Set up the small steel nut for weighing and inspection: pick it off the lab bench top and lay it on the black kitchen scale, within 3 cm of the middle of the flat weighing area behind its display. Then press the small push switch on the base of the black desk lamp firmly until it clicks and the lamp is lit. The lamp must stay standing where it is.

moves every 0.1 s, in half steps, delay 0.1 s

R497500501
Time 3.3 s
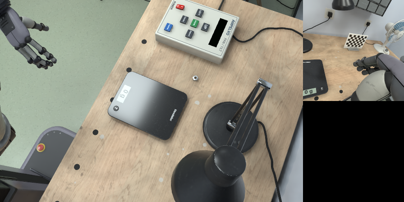C570 R431640341546589507530493405080t513490603i518589604m503589605r489590602e429585294

Rm500499500
Ri498500500m500484499r500491501
Ri496500500m500463488r500464495
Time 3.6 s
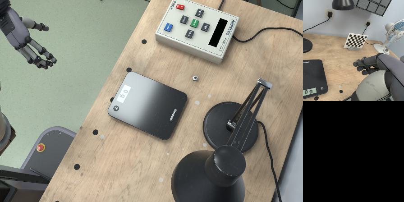C570 R431640341546589507530493405080t513490603i518589604m503588605r489590602e429585294

Ri496500500m501454468r502447472
Ri497500500m502466463r502458456
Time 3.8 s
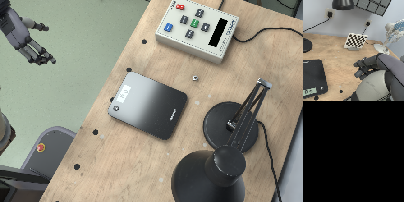C570 R431640341546589507530493405068t513490603i514589604m504551592r489552595e429585294

Rr502482464
Rr501497483
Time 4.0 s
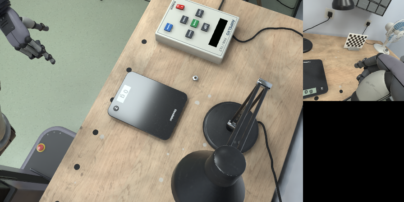C570 R431640341546589507530493405061t513490603i513589604m505537569r491534563e429585294

Rm500499494r500499494
Rt500501500m500500496r500500496
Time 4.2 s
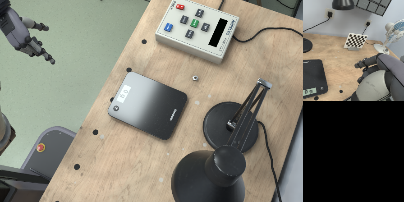C570 R431640341546589507530493405060t513489603i513589604m505537566r492534559e429585294

R508512503500496500500t500508501i500492501
R524532504502492501500t500511498i500489497
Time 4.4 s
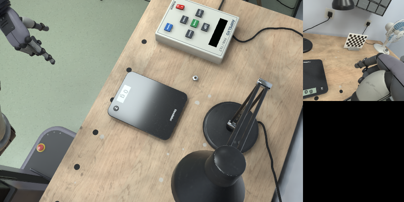C570 R431640341546589508530493405059t513491603i513588604m505537563r491533557e429585294

R549564506502486504500t500513492i500486490r500500499
R569592507503480507500t500513487i500488487
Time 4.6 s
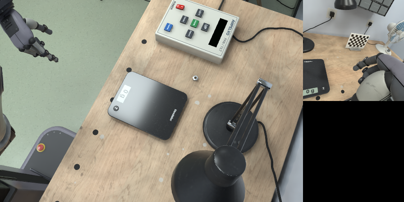C570 R434645341545589510533494406042t513502602i513575601m505537563r491534556e432586294

R584610510503474507500t500510489i500490491
R592618510503472507500t501511494i501491496
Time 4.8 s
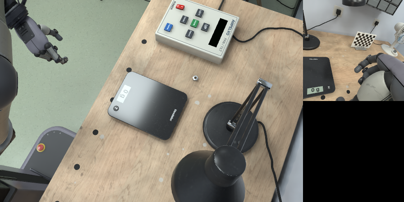C570 R439651342543590512537495407032t513508595i513569594m505537563r491534556e434588294

R597616509503472507500t500502500i500499499
R602614509503472507500t501511497i502489496m500500498r500500498
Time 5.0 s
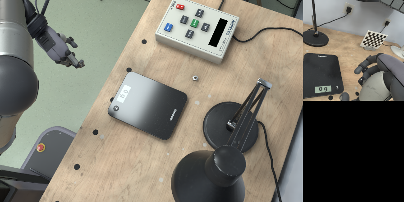C570 R447661343540590516545496411024t514513591i513564592m505537563r491534555e440592294

R608608506504472505500t500502499i501497499m500500499r500501500
R614604505502472504500t500509497i501490497m500500498r500500499
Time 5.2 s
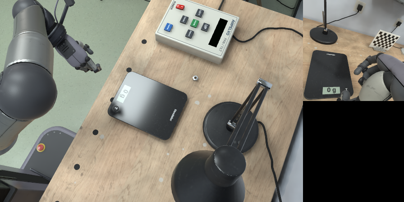C570 R455670343537591519551498414018t514517591i514560590m505537562r491534554e446596294

R622594503502472504500t500498500i499503502m500500501r500500501
R629584501501474503500t500501499i500498500m500500501
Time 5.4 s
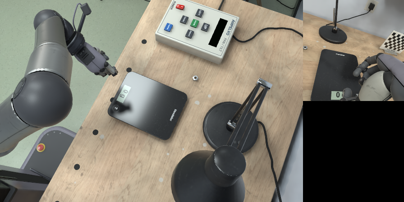C570 R467680344533592523559499420014t514520590i514557590m505537561r492534555e453604291

R635574498501474503500t500497501i499505502
R641566497499476502500
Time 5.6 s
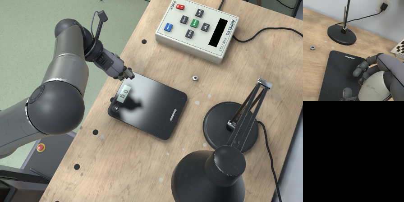C570 R475685344531592525564500423016t514519590i514558591m505537562r492534555e455606290

R645558494497478501500
R648552494497480501500i500501500
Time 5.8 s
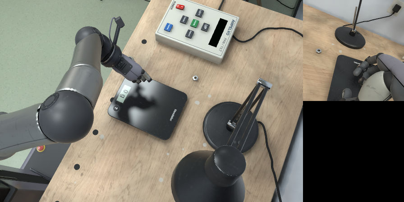C570 R487691344528592527569501427018t514518590i514561592m505537562r491534555e458610287

R649550495497480501500
R648554496497478501500
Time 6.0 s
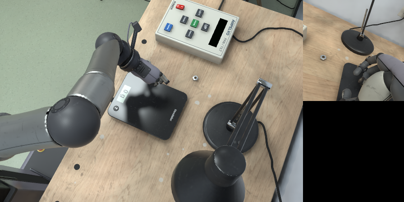C570 R498696344525593527573500431019t514517591i514562592m505537562r491534555e460614286

R631558500497480501500
R608562504498480499500
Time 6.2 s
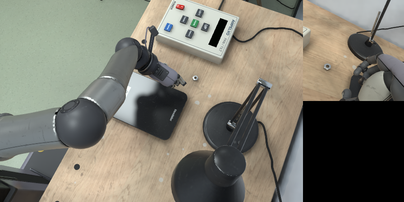C570 R510700344523593528577500436019t514517591i514562591m505537562r491534555e462618286

R576558509498484499500
R550550511498488499500
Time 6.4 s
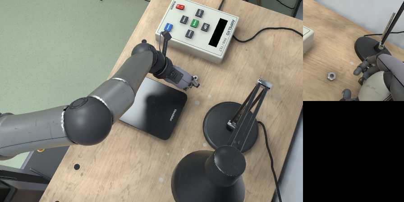C570 R520707344521594529581500441019t514517591i514562591m505537562r491534555e464624289

R528534509500492500500
R513518506
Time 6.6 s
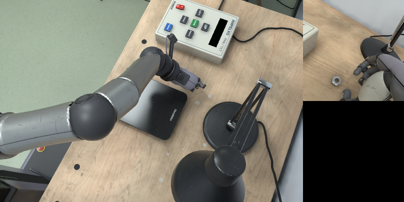C570 R523710345520594528582500443019t514517591i514562591m505537562r491534555e465625291

hold
hold
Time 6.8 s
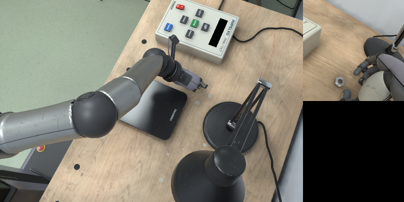C570 R524712345519594529583500444019t514517591i514562591m505537562r491534555e465627292

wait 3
R497498501
R497496501
hold
hold
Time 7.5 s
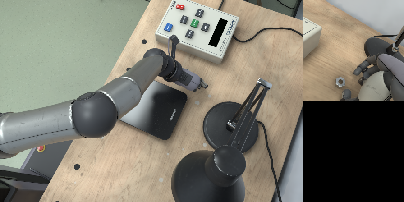C570 R524712345520594529583500444019t514517591i514562591m505537562r491534555e465627292

hold
R497498501
R498500503
R501504506
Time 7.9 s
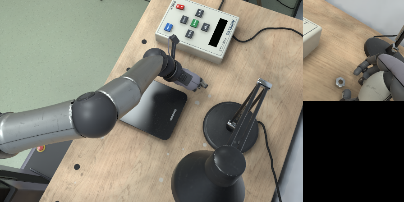C570 R524711345520594529583500444019t514517591i514562591m505537562r491534555e465627292

R503506507
R503506509
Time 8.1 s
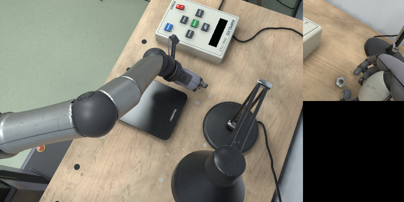C570 R524712346520594529583500444019t514517591i514562591m505537562r491534555e465627293

R503506509
R503506507
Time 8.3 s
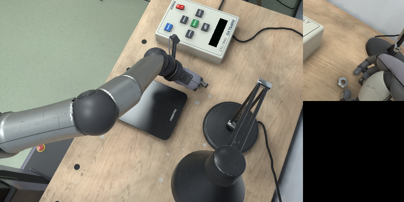C570 R525713347520594529583500444019t514517591i514562591m505537562r492534555e465628295

R503506507
R503508507
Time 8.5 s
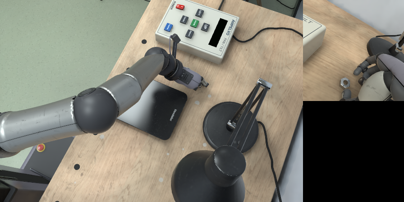C570 R525713347520594529583500444019t514517591i514562591m505537562r491534555e465628295

R503508507
R501510506
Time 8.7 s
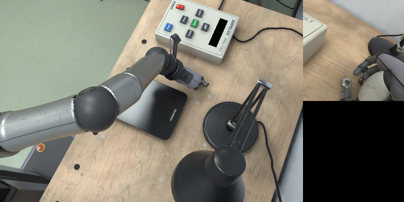C570 R525714348520594529583500444019t514517591i514562591m505537562r492534555e465628296

R499512502
R499512502
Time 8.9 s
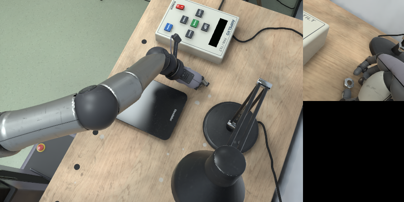C570 R526715348520594529583500444019t514517591i514562591m505537562r491534555e465629297

R498512499
R498512499
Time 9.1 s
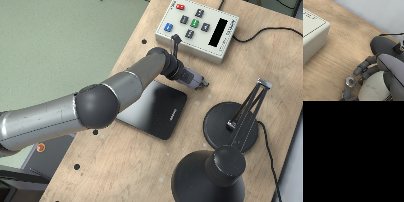C570 R526716348520594529583500444019t514517591i514562591m505537562r491534555e465630298

R498498499
hold
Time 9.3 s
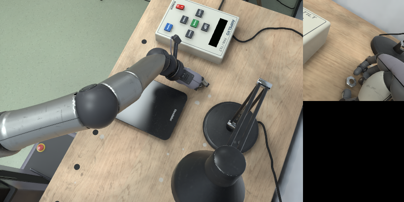C570 R526716348520593529583500444019t514517590i514562591m505537562r491534555e465630298

hold
hold
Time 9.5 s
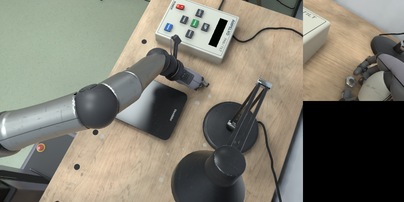C570 R526716348520594529583500444019t514517590i514561591m505537562r491534555e465630298

R497498501
hold
Rt500505500i500495500
hold
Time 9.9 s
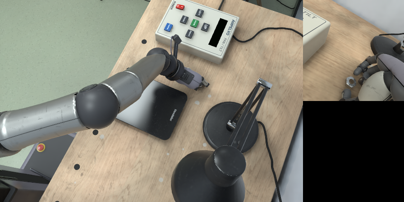C570 R526716348520594529583500444019t514517590i514561591m505537562r491534555e465630298

hold
Ri500495500
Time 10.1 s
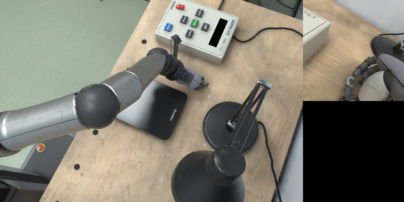C570 R526716348520594529583500444013t514521590i514557591m505537562r491534555e465630298

Rt500501500
Rt500502500i500495500
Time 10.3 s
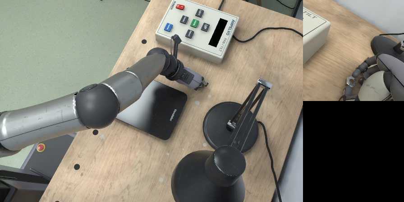C570 R526716348520594529583500444010t514522590i515554591m505537562r491534555e465630298

Rt501503500i501495500
Rt501504500i501495500
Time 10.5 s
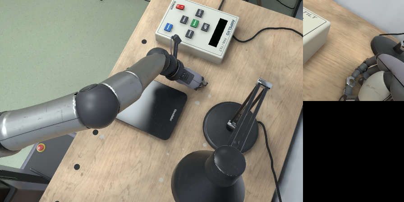C570 R526716348520594529583500444008t514523590i515553592m505537562r491534555e465630298

Ri500495500
Rt500500499i500499499
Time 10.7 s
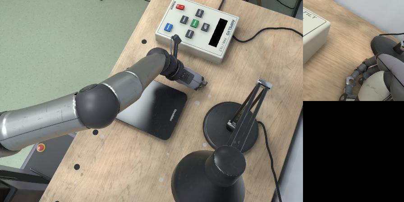C570 R526716348520594529583500444006t515525591i515551592m505537562r491534555e465630298

Rt500503498i501497497m500500498r500500498
Rt500506497i501495496m500500497
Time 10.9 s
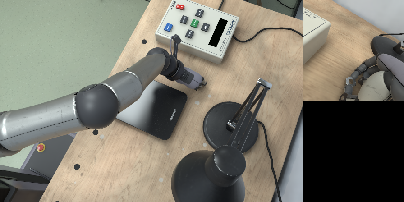C570 R526716348520594529583500444006t515524591i515550592m505537562r492534555e465630298

Rr500500497
R497490498t500506498i501494498m500500497
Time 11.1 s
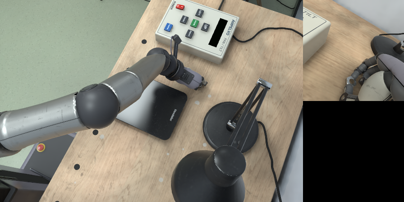C570 R526716348520594529583500444005t515525590i515550591m505537560r492534554e465630298

R495478497r500500498
R487460491500498500500m500500497r500500498
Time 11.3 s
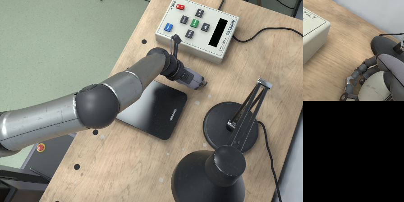C570 R526715348520594529583500444005t514525590i515550592m505537558r492534552e465629297

R475444484500496500500r500500498
R451436465500492500500
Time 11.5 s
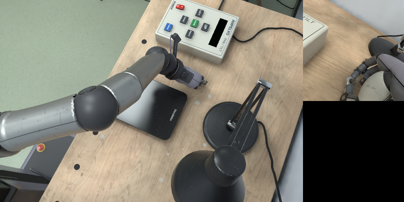C570 R525713348519594529583500444005t514525590i515550592m505537557r492534551e465628296

R427436447498488499500m500500498r500501498
R405450433498484499500e479454390
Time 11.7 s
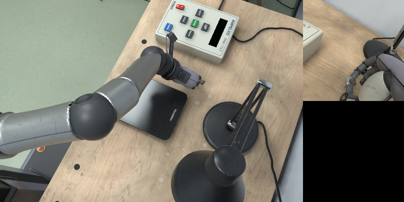C570 R521707345519594530584500446005t514525590i515550592m505537556r492534550e464625291

R391468426500482500500e462430420
R386490423500480500500m500501498r500501498e448408459
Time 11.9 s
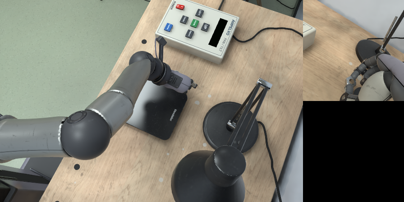C570 R511703338518593531587499451005t514525590i515550592m505537554r492535549e462619278

R385506420499482502500e442402491
R398522426497486501500e451422513
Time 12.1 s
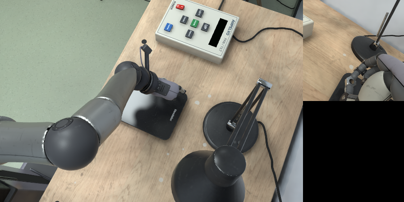C570 R502703332516593532590499457005t514525590i515550592m505538553r491536547e457611276

R416532438498490503500e466448526
R445538457e488478530
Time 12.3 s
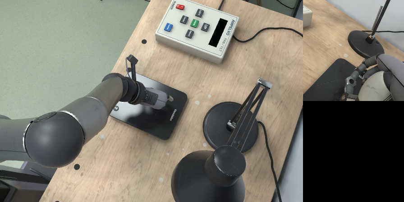C570 R496704327515593532591499459005t514525590i515550592m505538553r491536547e455607277

R467536474e501496527
R483526489e507504519
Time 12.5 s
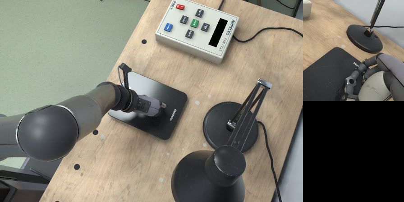C570 R492707324514594532592500461005t514526590i515550592m505538553r491536547e453605279

hold
R496504499
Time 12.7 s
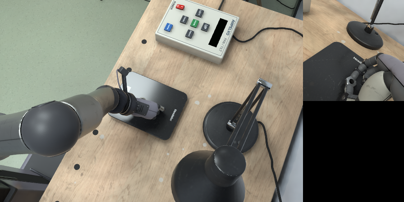C570 R491710323514594532592500461005t514526590i515550592m505538553r491536547e454605281

hold
hold
R499500502
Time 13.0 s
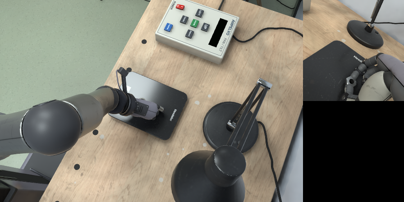C570 R490710323513594532592500461005t514526590i516550592m505538553r491536547e454605281

R499504502e501502510
R499510502e503504517
R500512500e503504521
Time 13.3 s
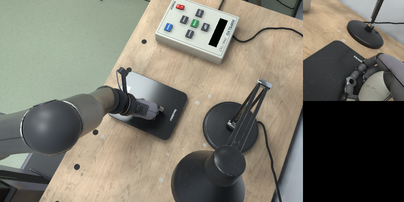C570 R490710323513594532592500461005t514526590i516550592m505538553r491536547e454605282

R498514499e505504522
R497514501e505504522
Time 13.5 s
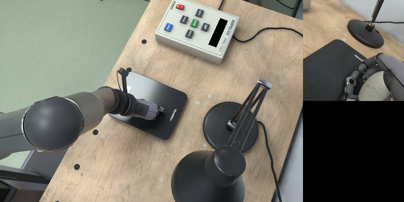C570 R491712323514594532592500461005t514526590i516550592m505538553r491536547e454606284

R497498501e501500498
hold
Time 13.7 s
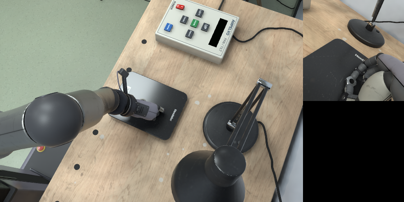C570 R490712323514594532592500461005t514526590i516550592m505538553r491536547e454605285

Rt502505499i501493497r500501500
hold
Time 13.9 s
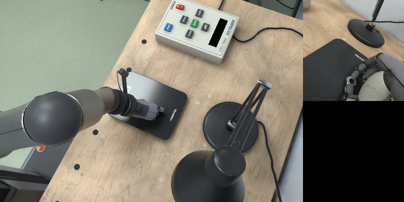C570 R490712323514594532592500461005t514526590i516550592m505538553r491536547e454605284

hold
hold
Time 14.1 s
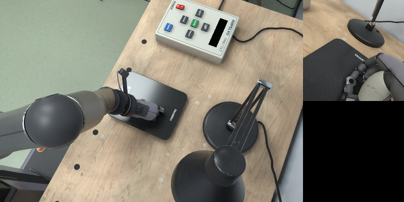C570 R490712323513594532592500461006t515525590i516550592m505538553r491536547e454606284

Rt500505498i500495497
Rt500502499i500498499
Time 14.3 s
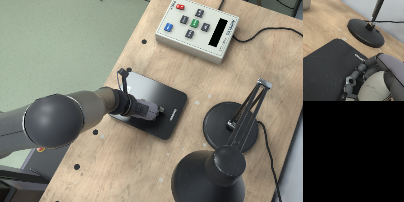C570 R490712323513594532592500461006t516525591i516550592m505538553r491537547e455606284

Rt500499500i500501500
Rt500498500i500502500
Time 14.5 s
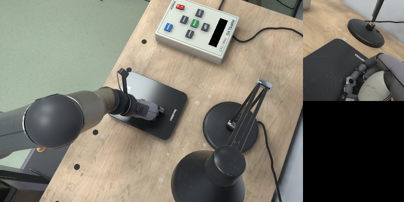C570 R490712323513594532592500461006t516525590i515550592m505538553r491537547e455606284

Rt500496500i500503500
Rt500496500i500504500
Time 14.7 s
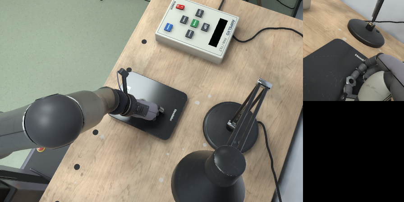C570 R490712323513594532592500461008t516524591i515551592m505538553r491537547e455606284

Rt499496500i499506500m500499503r500499503
Rt499499500m500500505r500498505
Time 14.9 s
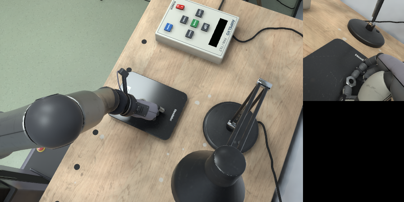C570 R490712323513594532592500461011t516521590i515553592m505538553r491537547e455606284

Ri499504500m500500505r500498506
R501488498m500500505r500499505e488486511
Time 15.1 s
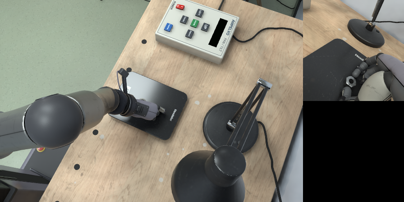C570 R490712323513594532592500461014t515520590i514557591m505537556r492535550e455606284

R505472496m500499504r500499503e472466525
R517454489497498498500m500499504e452446540
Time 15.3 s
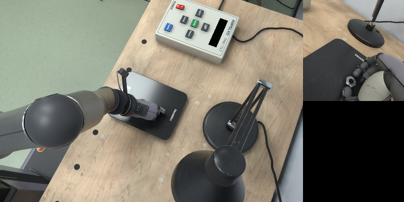C570 R490712323513594532592500461015t515520590i514558591m505537559r492534553e454605284

R532440480492498495500r500500501e438438555
R558438466485494490500i500499500m500500501e438446565
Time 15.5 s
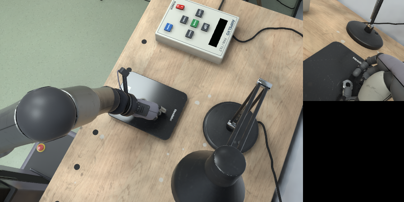C570 R491709322514594532592500461014t515520590i514559592m505536561r492534555e451601287

R581440453475492486500e453464558
R599452443470488483500e479488543
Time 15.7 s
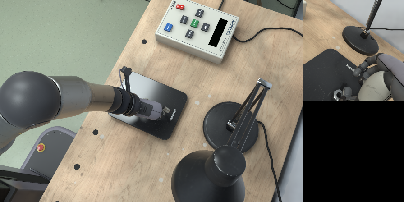C570 R495704320515595529592497462014t515520590i514559592m505536562r492534555e446596292

R607464439467488481500e502506530
R611476436467486481500
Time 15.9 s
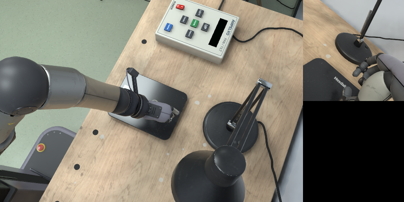C570 R503699315519596522593490465014t515520590i514558592m505536562r492534555e443594296

R614484436465486480500
R614492439465486480500
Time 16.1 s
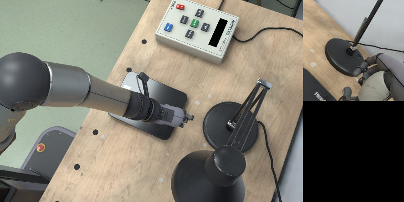C570 R515697308524596512594480472014t515520590i514558591m505536562r492534555e445597298

R616498440465488480500
R606502447473490482500
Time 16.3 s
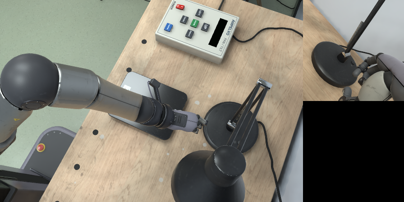C570 R525696303529596503594473478014t515520590i514558591m505536562r492534555e449601299

R592506458480494487500
R569506468
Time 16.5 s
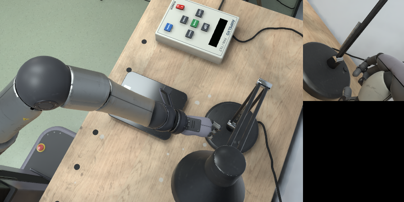C570 R534697299533594497593467483014t515520590i514558592m505536562r492534555e453605299

R549506480
R528504490
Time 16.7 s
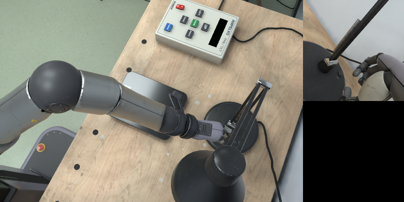C570 R539697296535594495592465484014t515520590i514558591m505536562r492534555e454607300

hold
hold
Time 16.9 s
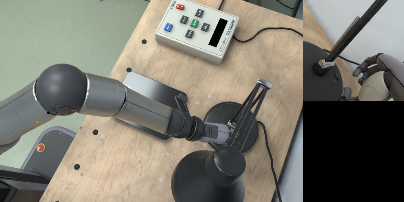C570 R542698295535593494592464485014t515520590i514558592m505536562r492534555e456609299

hold
hold
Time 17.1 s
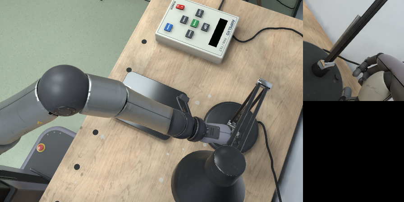C570 R542698295535593494592464485014t515520590i514558592m505536562r492534555e456610299

Rt501501500i500502501
Rt516508502i499513506m500500509r500499503
Rt534524498i500535506m498517534r499503522
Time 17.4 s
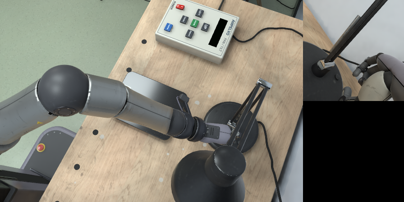C570 R542698295535593494592464485014t519522591i514562594m505536564r492534556e456610299

Rt538540488i503552493m498559541r496533544
Rt524549476i506546484m499586515r494578530
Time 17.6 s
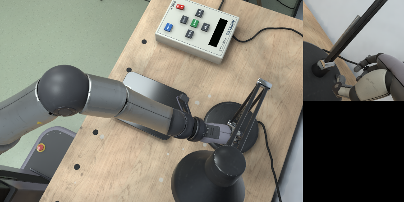C570 R542698295535593494592464485016t540534592i513583599m504543587r491533570e456610299

Rt499547470i507523488m501570491r495582502
Rt491529481i506508493m501534484r497554481
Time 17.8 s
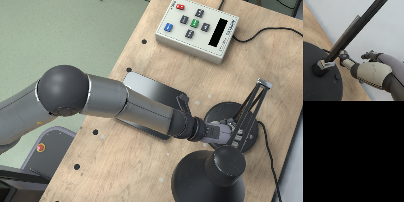C570 R542698295535593494592464485032t559565577i517615587m503606603r487587602e456610299

Rt493513490i503502498m500508493
Rt496500502i497488511m499488508r500501499
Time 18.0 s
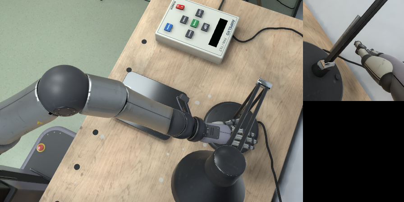C570 R542698295535593494592464485023t551585563i521618584m504624591r485618585e456610299

Rt496486509i492461523m499450514r501468517
Rt488473512i493435521m501422491r504428507
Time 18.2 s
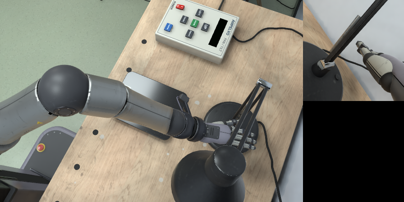C570 R542698295535593494592464485016t549584565i519612591m503615597r485618586e456610299

Rt479464505i497440509m502432463r506423475
Rt475466496i500464500m500465460r505450456
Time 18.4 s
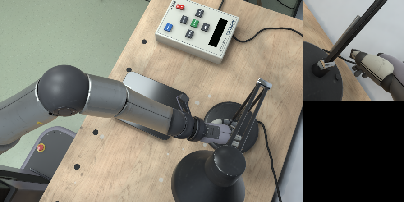C570 R542698295535593494592464485000t541568574i514568608m505556597r488565599e456610299

Rt482477495r503484469
Rt490489495
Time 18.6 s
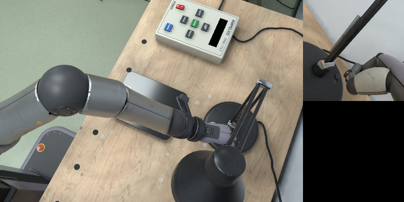C570 R542698295535593494592464485000t526546571i514547606m504537567r491534564e456610299

R498498499t496496498i500497499r500500495
R506498499i500497499m501500498
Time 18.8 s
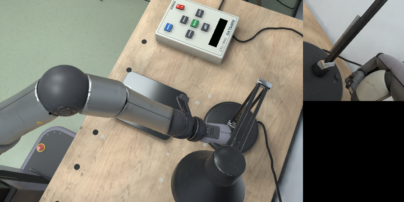C570 R542698295535593494592464485000t520540568i514545606m504537564r492533559e456610299

R522500495t499498499i500497499
R542504491r500500499
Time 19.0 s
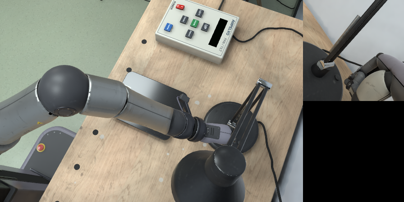C570 R543698295535593494592464485000t519538568i514542605m505537563r492534556e456610299

R563516488
R566528486t499500500
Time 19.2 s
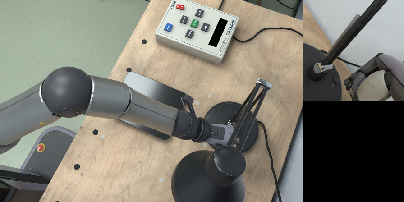C570 R547698294535593494592464484000t519537567i514540605m505537562r492534556e457611299

R553536489t499500500i500501500
R530536494
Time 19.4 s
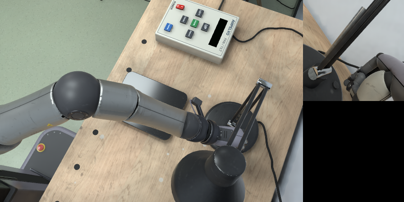C570 R553701293535593494592464485000t518537567i515540604m505537562r492534556e460616299

R511532498
R501526498
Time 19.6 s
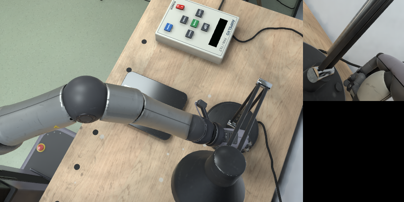C570 R555705292535593494592464485000t518537567i515539604m505537562r492534556e462622299

R498522499i500501501
R498518499
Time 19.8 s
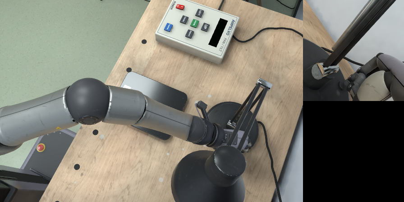C570 R555707292535593494592464485000t518537567i515539604m505537562r492534556e463623299

hold
R497500501
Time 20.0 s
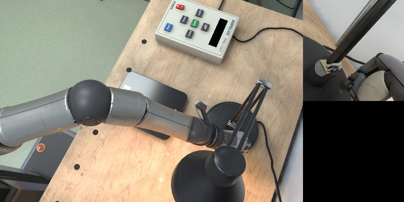C570 R555708292536593494592464485000t518537567i515539604m505537562r492534556e463624298

R499488502i500499500
R493468503
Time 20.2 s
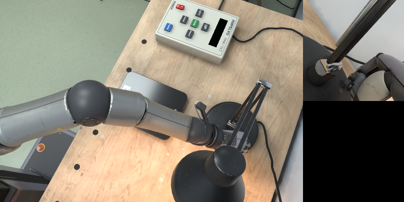C570 R555707292536593494592464485000t518537567i515540604m505537562r492534556e463624298

R478444505
R451426509i500501500
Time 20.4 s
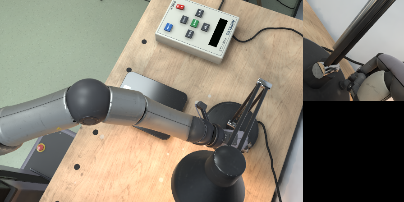C570 R555706293535593494592464485000t518537567i515539604m505537562r492534556e463623298

R421420511
R400426514
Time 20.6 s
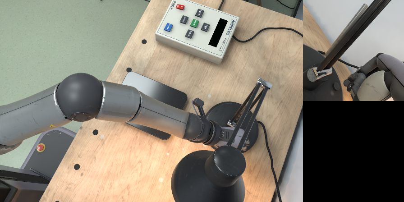C570 R551700293535593494592464485000t518537567i515539604m505537562r492534556e460618299

R392440515e436408496
R399456515i500501500e440424497
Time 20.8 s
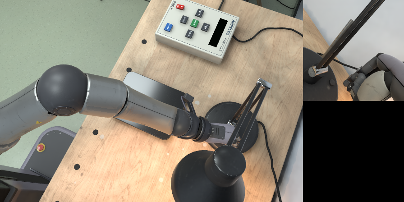C570 R543694295536593494592464485000t518537567i515538604m505537562r492534556e456609299

R419470511e453446498
R442482508i500501500
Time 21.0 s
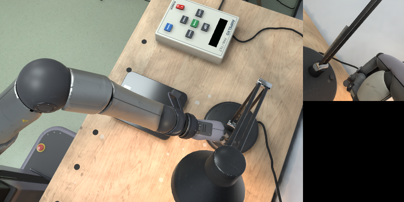C570 R535690296536593494592464485000t518537567i515538604m505537562r492534556e450602299

R468492505i499500500
hold
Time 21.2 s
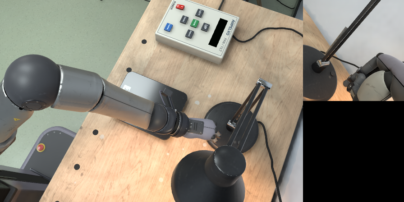C570 R531689296536593494592464485000t518537567i515538604m505537562r492534556e447599299

Ri500501500
Ri500502501
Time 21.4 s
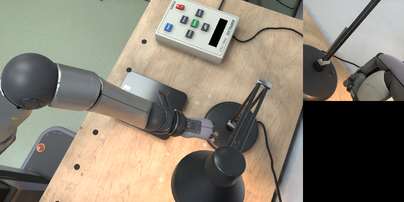C570 R530689297536593494592464485000t518537567i515538604m505537562r492534556e446598299

Ri500501500
hold
Rt500500504i499506502m500500502
R497498501t499497519i498521505m499501515r500499508
Rt497480534i499535504m498517534r499506529
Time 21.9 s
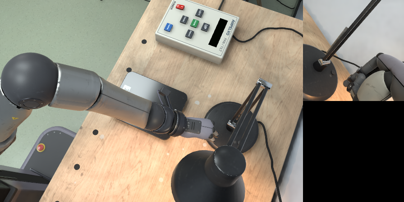C570 R530689297535593494592464485000t518537570i514541605m505536564r492534556e446598299

Rt496460531i502539499m498538538r498528544
Rt497459517i501531497m499546526r498550536
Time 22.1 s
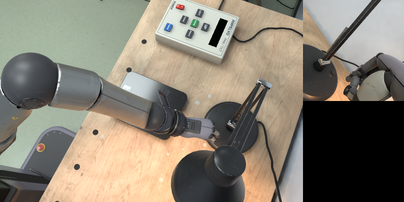C570 R530689297535593494592464485001t516533587i513556608m504538580r491532568e446598299

Rt498472503i503520496m500533509r499546516
Rt499487498i503511497m500519500
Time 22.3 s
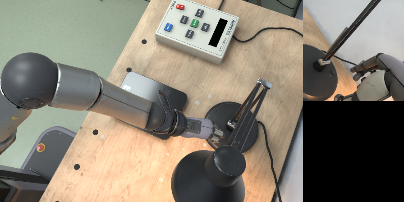C570 R530689297535593494592464485068t513498605i515581606m503576606r490569604e446598299

Rt500494498m500509499r500513498
Rt500497499r500507499
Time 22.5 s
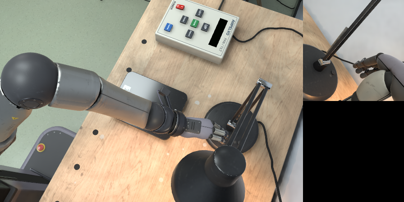C570 R530689297535593494592464485080t513493604i517587605m503584606r490583603e446598299

hold
Rm500501500r500502500
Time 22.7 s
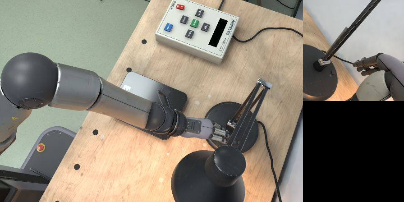C570 R530689297535593494592464485080t513490603i518588605m503589605r490588602e446598299

hold
hold
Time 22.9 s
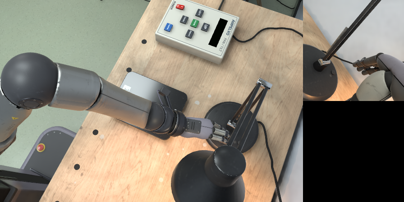C570 R530689297535593494592464485080t513490603i518588605m503589605r490590602e446598299

hold
hold
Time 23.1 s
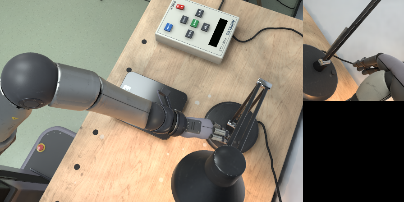C570 R530689297535593494592464485080t513490603i518588605m503590605r489590602e446598299

hold
hold
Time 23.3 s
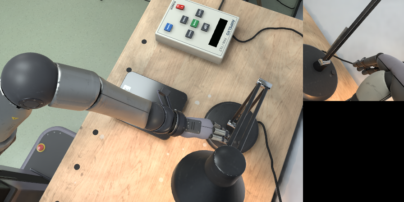C570 R530689297535593494592464485080t513490603i518588605m503590605r489590602e446598299

hold
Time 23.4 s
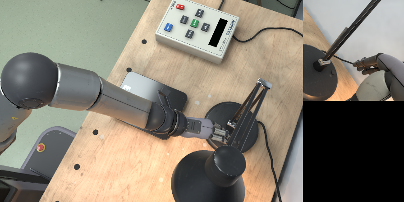C570 R530689297535593494592464485080t513490603i518588605m503590605r489590602e446598299

hold
hold
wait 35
done
